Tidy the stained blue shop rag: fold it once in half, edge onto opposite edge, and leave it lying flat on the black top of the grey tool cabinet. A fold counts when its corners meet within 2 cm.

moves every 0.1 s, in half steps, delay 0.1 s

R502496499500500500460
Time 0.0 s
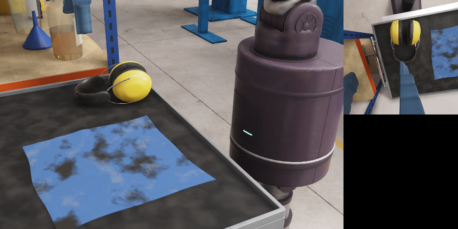C528 R446567483500600501544501410116e498461493

R521504480500494500460
R547516451500486500460
R567522429500482500463
R570520423500482500500
R571518425499482498500
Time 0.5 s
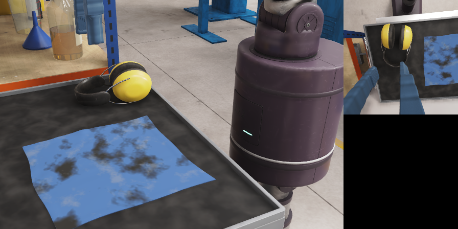C528 R456571472499600501553501415064e503460488

R569518424497482499500
R569520424497482499500
R570518426497482499500
R570518426496484498500
R569516424496484498500
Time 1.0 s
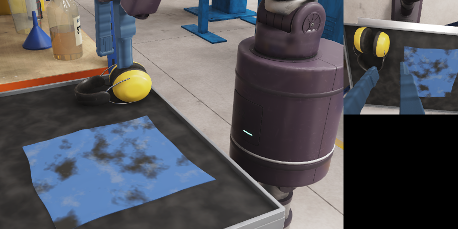C528 R474577451499600501566502425064e513459475

R569518424498484497500
R570518426498484497500
R569520424497482499500
R569520424497482499500
R569520424496482498500e532512444
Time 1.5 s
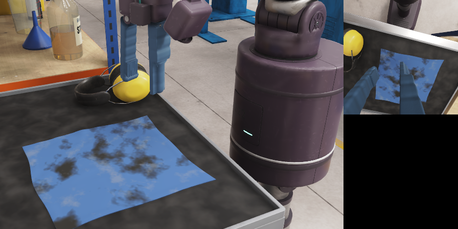C528 R492583431499600502577502437064e522461460

R569520424496482498500
R568520427496482498500
R567522425497480499500
R565524426497478499500
R564524431496478498500
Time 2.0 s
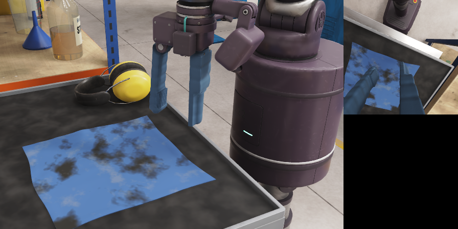C528 R510590411499600502587502451064e532465443

R557524440496478498500
R546522449496480498500
R541524455496482498500
R533530462496484498500
R524526474
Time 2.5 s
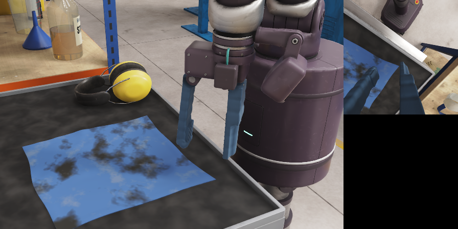C528 R524598396500600502595501468064e539470429

R510512489496496500500
hold
R501494502497500499500
hold
hold
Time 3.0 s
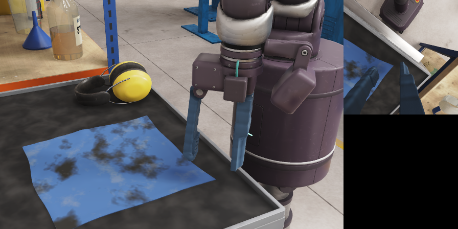C528 R526601394500600500596500471064e540473426

hold
R500494504
hold
hold
hold
R488502507500498500477
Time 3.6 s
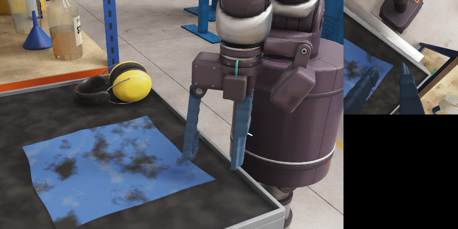C528 R525600394500600500596500471064e539473426

R473506514
R465508516500498500500
R469506514500498500500
R482500509
hold
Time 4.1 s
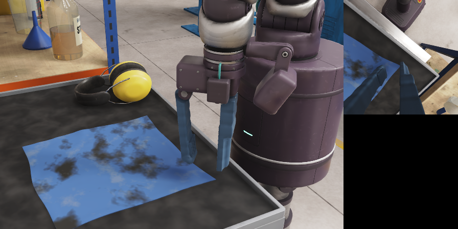C528 R519602396501600500596500473041e533475427

R501496502
hold
R501498502
R502502503
R502506503
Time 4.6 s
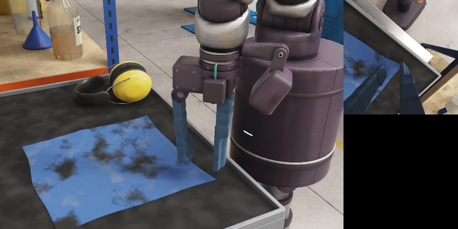C528 R518603396500600500596500473041e533475427

R499508503
R499508503
R501508502
R501508502
R501508502
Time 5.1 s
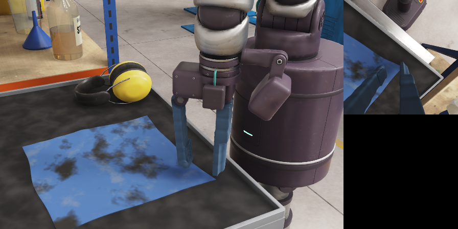C528 R518605396500600500596500473041e532477426

R501508502
R501508502
R501508502
R499508503
R499508503
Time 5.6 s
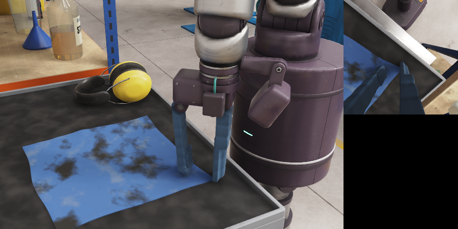C528 R518608396500600500596500473041e532479425

hold
R502496503
hold
hold
hold
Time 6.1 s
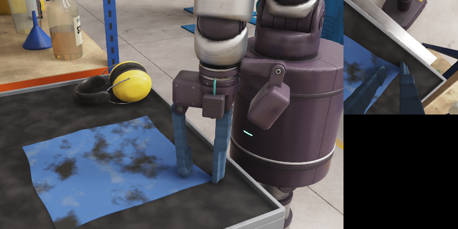C528 R518609396500600500596500473041e531479425

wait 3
R499500503
R490500506
R478500511
R474500511
R473500509
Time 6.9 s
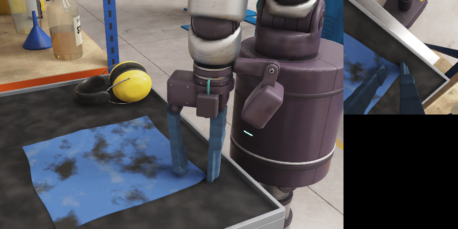C528 R515609397500600500596500473041e529479425

R473500509
R474500511
R474500511
R474500511
R484500508
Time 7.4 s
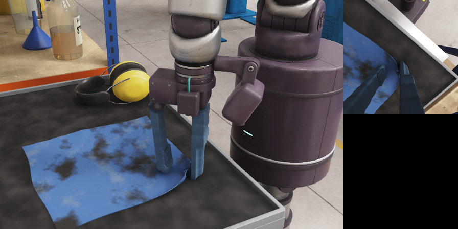C528 R508609399501600500596499473041e524480428

hold
hold
R502500503499500503460
hold
R501500502500500500500
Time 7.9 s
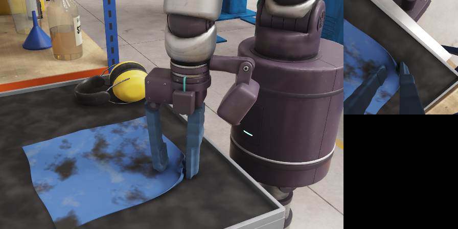C528 R507609400500600500596500473035e523480428

hold
hold
hold
hold
hold
R481482507
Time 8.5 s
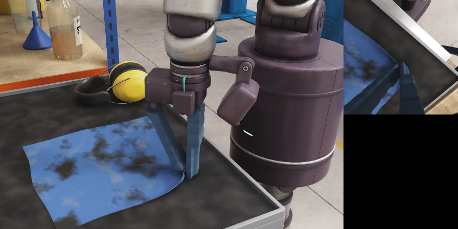C528 R506609399500600500596500473001e522480428

R462464511
R448450515
R445446517
R439448518500502500500
R437452524501504502500
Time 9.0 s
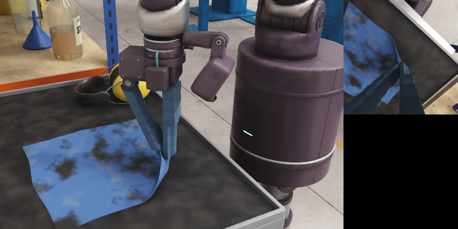C528 R494598402500600499596500473001e517475435

R434456526501508502500
R435464532501510502500
R436478541501516502500
R438492549501524502500
R443504553501530502500
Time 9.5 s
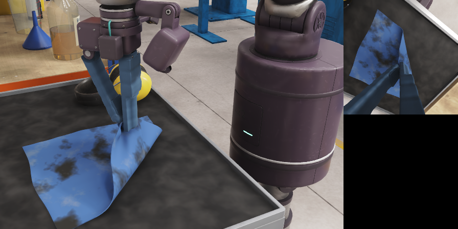C528 R477590411501600499593499462001e508472444

R451512558501534502500
R461512556501536502500
R470508551501538502500
R478504546501538502500
R485502541501538502500
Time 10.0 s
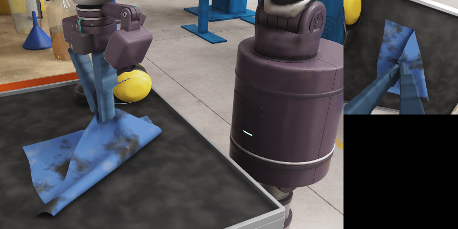C528 R465594425501600499575499434001e499474453

R494498536501538502500
R501496529503538501500
R511498526503538501500
R516500523500536500500
R522498522500538500500
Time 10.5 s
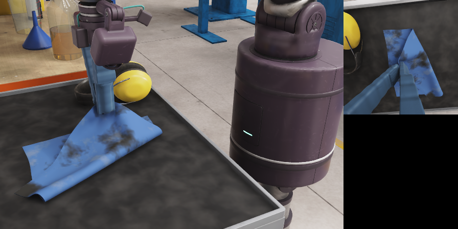C528 R465594433500600500547500412001e499473458

R521498520502536499500
R513498511502522499500
hold
hold
hold
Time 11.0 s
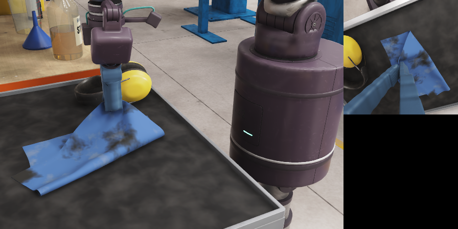C528 R468594436500600500528500404001e502471459

hold
hold
R503496501
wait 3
R511498507500510500500
R521498511500522500500
R523496512500526500500
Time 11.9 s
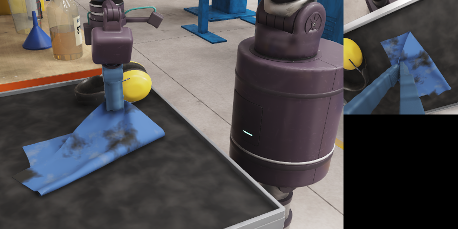C528 R469594437500600500523500403001e503471459

R522496513500526500500
R522498513500526500500
R522498513500524500500
R514498508500516500500
hold
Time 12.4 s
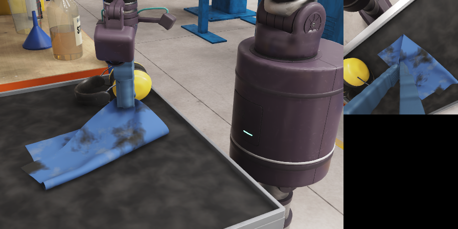C528 R475594440499600500500500400001e508469460

hold
R495488510501498497500
R487478517
R483474522500496500500
R482476520
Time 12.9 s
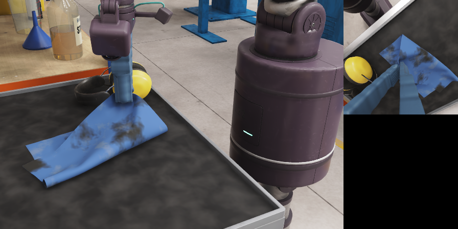C528 R473592442501600500500500400001e507468462

R488482512
hold
hold
hold
R496490489500490500500
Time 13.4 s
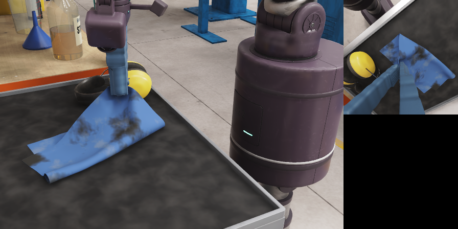C528 R471589444500600500501500400001e507467464

R490482476500480500500
R487476475500478500500
R487474482500482500500
R484470489498484501500
R481466492498486501500
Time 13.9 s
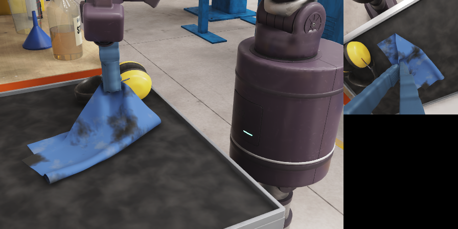C528 R467584439500600500517500401001e506466462

R483466494500488500500
R484468496500488500500
R488470507500494500500
R492472519
R498482515500502500500
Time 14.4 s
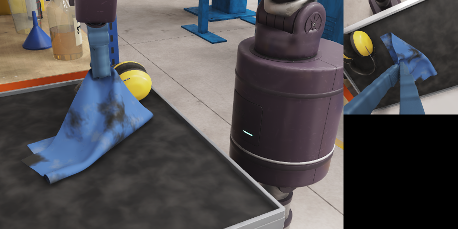C528 R462576439500600500526500403001e505463464

hold
hold
R503498501
hold
R508502505500504500500
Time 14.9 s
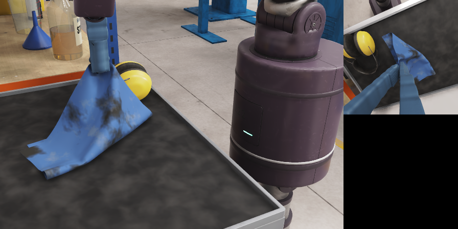C528 R462574440500600500525500403001e505462466

R521516511500510500500
R530526515500514500500
R531528516500514500500
R532528518500514500500
R528528516500514500500e514506496
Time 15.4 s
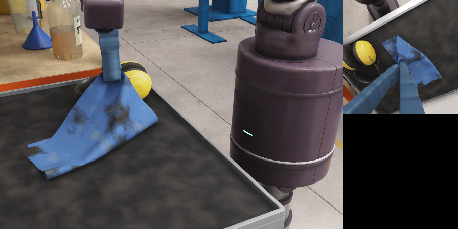C528 R468581444500600500515500401001e507463466

R528530516500516500500
R524534513500516500500
R522534510500514500500
R523538512500514500500
R521538511500514500500
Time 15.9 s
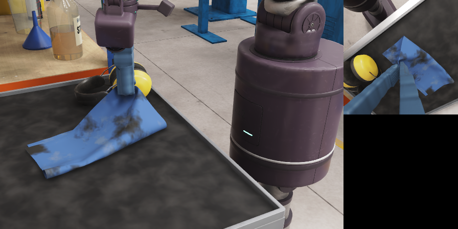C528 R474591447500600500501500400001e509466465

R519538512500514500500
R514530508501512502500
hold
R505500501
hold
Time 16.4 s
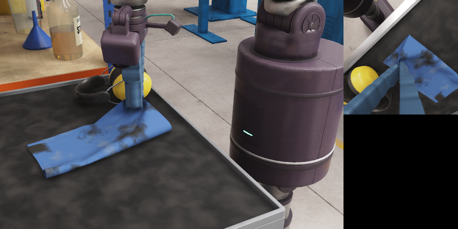C528 R478599449500600500492500400001e508471464

hold
R501498502
R504502502500502500500
R504506502500504500500
R504508502500506500500
R504508502498506501500
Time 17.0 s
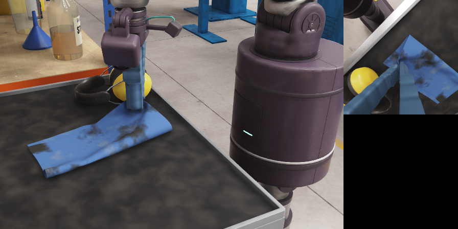C528 R478600449500600501490501400001e508471463

R504508502498506501500
R505508504500504500500
R507508503500504500500
R507508503500506500500
R505506504500506500500
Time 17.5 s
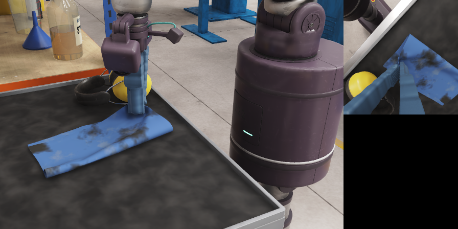C528 R479603450500600500485500401001e507473463

R504508502
R504508502500502500500
R504508502
R504508502500502500500
R504508502
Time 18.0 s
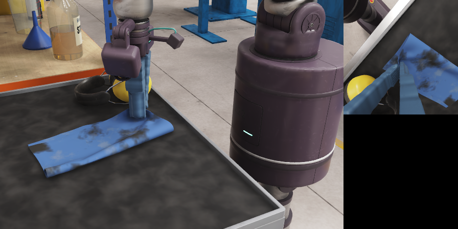C528 R480606450500600500483500402001e506475463

R504506502
R502504503
R501504502
R503504501
R503504501
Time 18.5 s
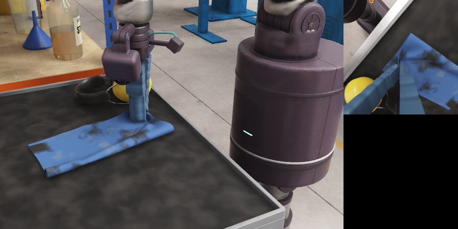C528 R480608451500600500482500402001e505476462

R504506502
R503496501
hold
hold
hold
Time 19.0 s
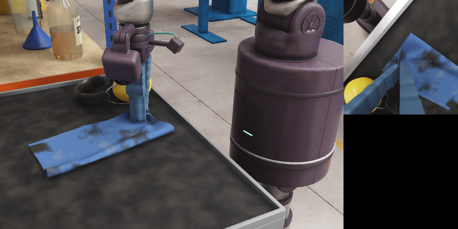C528 R480608450500600500482500402001e505476462

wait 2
R502498503500500500529
hold
R503498501
hold
R503496501
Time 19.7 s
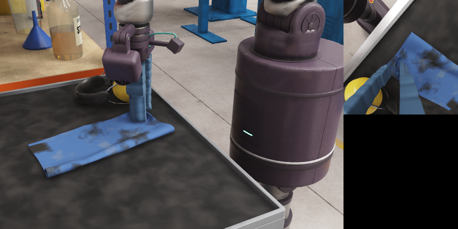C528 R480609451500600500482500402030e505476463

R501492502
R502490499
R500492493
R499496491
R499498494
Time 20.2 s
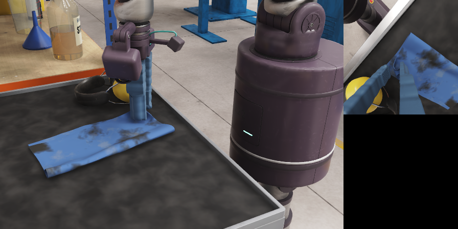C528 R480607450500600500482500402030e506476462

hold
hold
hold
R502492508500504500500
R504488514500508500500
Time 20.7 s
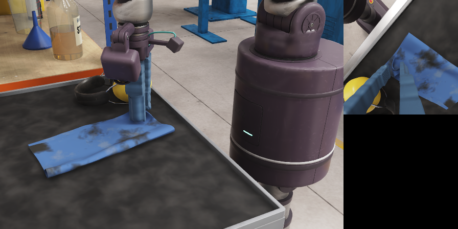C528 R480607449500600500482500402030e505476462

R504486519503514501500
R505486520504518500500
R506490522508524498500
R505492525510528497500
R507496524511530496500
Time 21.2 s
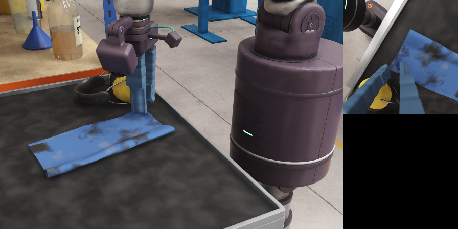C528 R480605455501600504465504406030e507474462

R506500522511528496500
R503500512508516498500
hold
R503498501500500500500
hold
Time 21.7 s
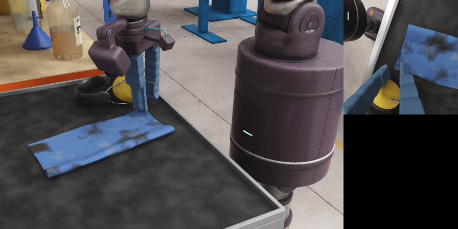C528 R481605458505599509451511413030e507475458

hold
hold
R502498503500502500500
R503502505498504501500
R504504507498504501500
R502504508498504501500
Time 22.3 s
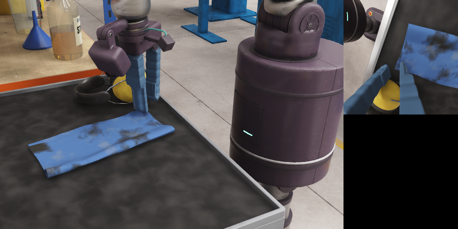C528 R482606459505600508450510414030e507475459

R501504506497506502500
R501504506495506503500
R502504508495504503500
R505504509497504502500
R504504507
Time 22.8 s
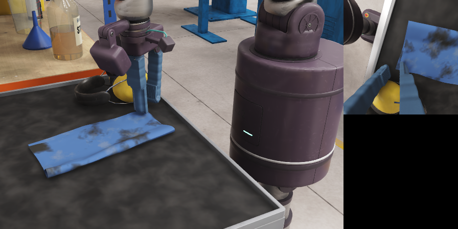C528 R481608460503600505446506416030e506476463

R502502503
R501502502
R503504501
R503498501
hold
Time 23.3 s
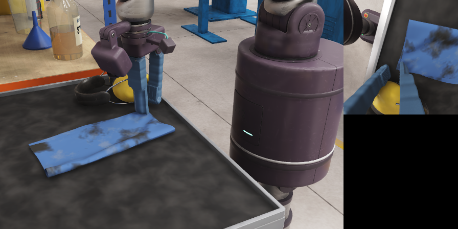C528 R482608461503600504445505417030e506476464

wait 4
R501496502
R503486501502500499500
R503472501
R503452501500496500500
R502436499497492502500
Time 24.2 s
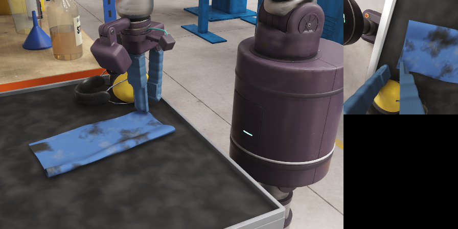C528 R482606461503600505445506417030e507474463

R500424493495486503500
R501418486495482503500
R499416482494482501500
R497418483496484500500
R496420486499484498500
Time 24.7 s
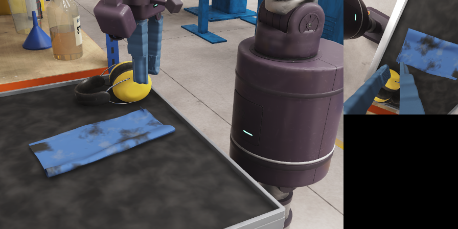C528 R482586458500600501456500410030e519461470

R498426485499486498500
R501454490499490498500
R501482497
hold
hold
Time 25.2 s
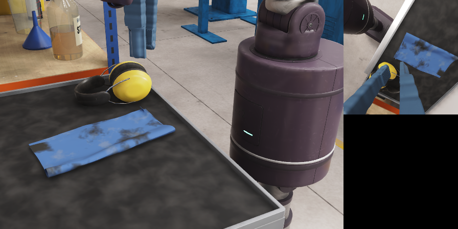C528 R481572455500600500465500406030e524455472

R496534505500516500500
R492572510502532499500
R488586512502538499500
R487582510501538502500
R495574510503532501500
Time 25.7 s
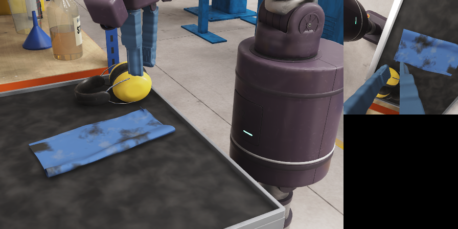C528 R479585457502600501448502414030e516462469

R498562508503524501500
R502554508501516502500
R501546506501512502500
R503534505
R501526502
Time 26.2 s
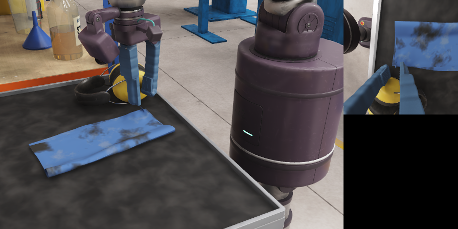C528 R478603459503600502432504427030e506473464

R504516502
R506510506
R511504510
R514500512
R515498514
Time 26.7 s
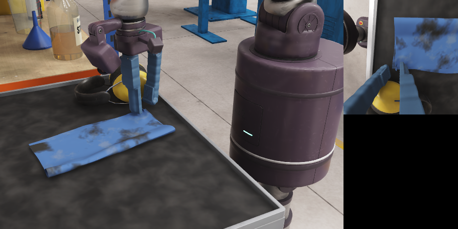C528 R479608460503600502432503427030e505476464

R513498513
R512498512
R510500508
R506500506
R504502502
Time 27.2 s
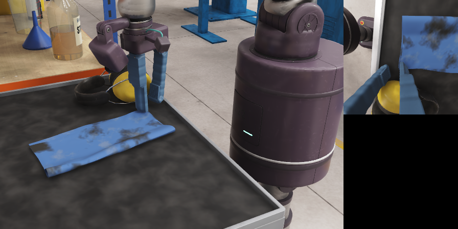C528 R482608463502600502431503427030e506475467

hold
R503498501
hold
hold
R503488501
R504474502
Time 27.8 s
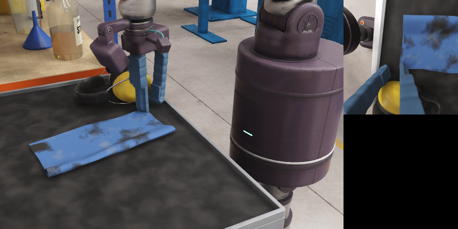C528 R482609464503600502431503427030e506476467

R503458498
R502442492500498500500
R501426483498488501500e543456498
R502416476497478502500
R499414475497472502500
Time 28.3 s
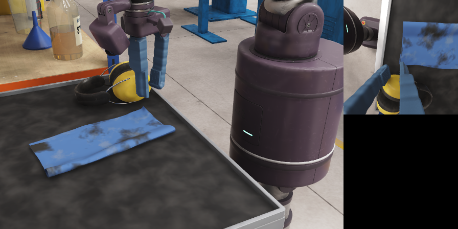C528 R482596462501600502434502425030e514467468

R498414478497470499500
R496416481499472498500
R495424484500476500500
R499456491501486497500
R501484497
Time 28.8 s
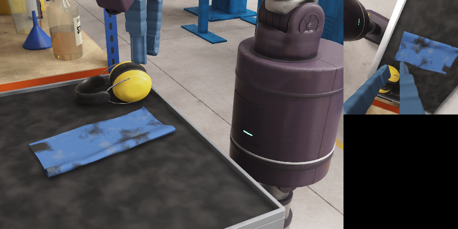C528 R481574456499600500455500411030e525455471

hold
hold
hold
hold
hold
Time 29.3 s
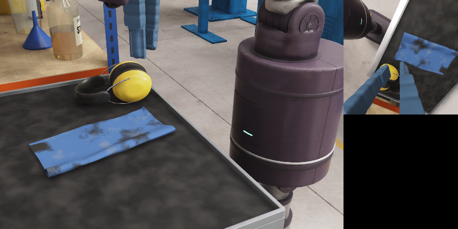C528 R481572455500600500457500410030e524455471

hold
hold
hold
hold
hold
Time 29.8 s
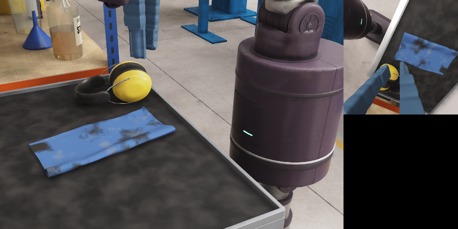C528 R481572455500600500456500410030e524455471

hold
hold
hold
hold
hold
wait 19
done
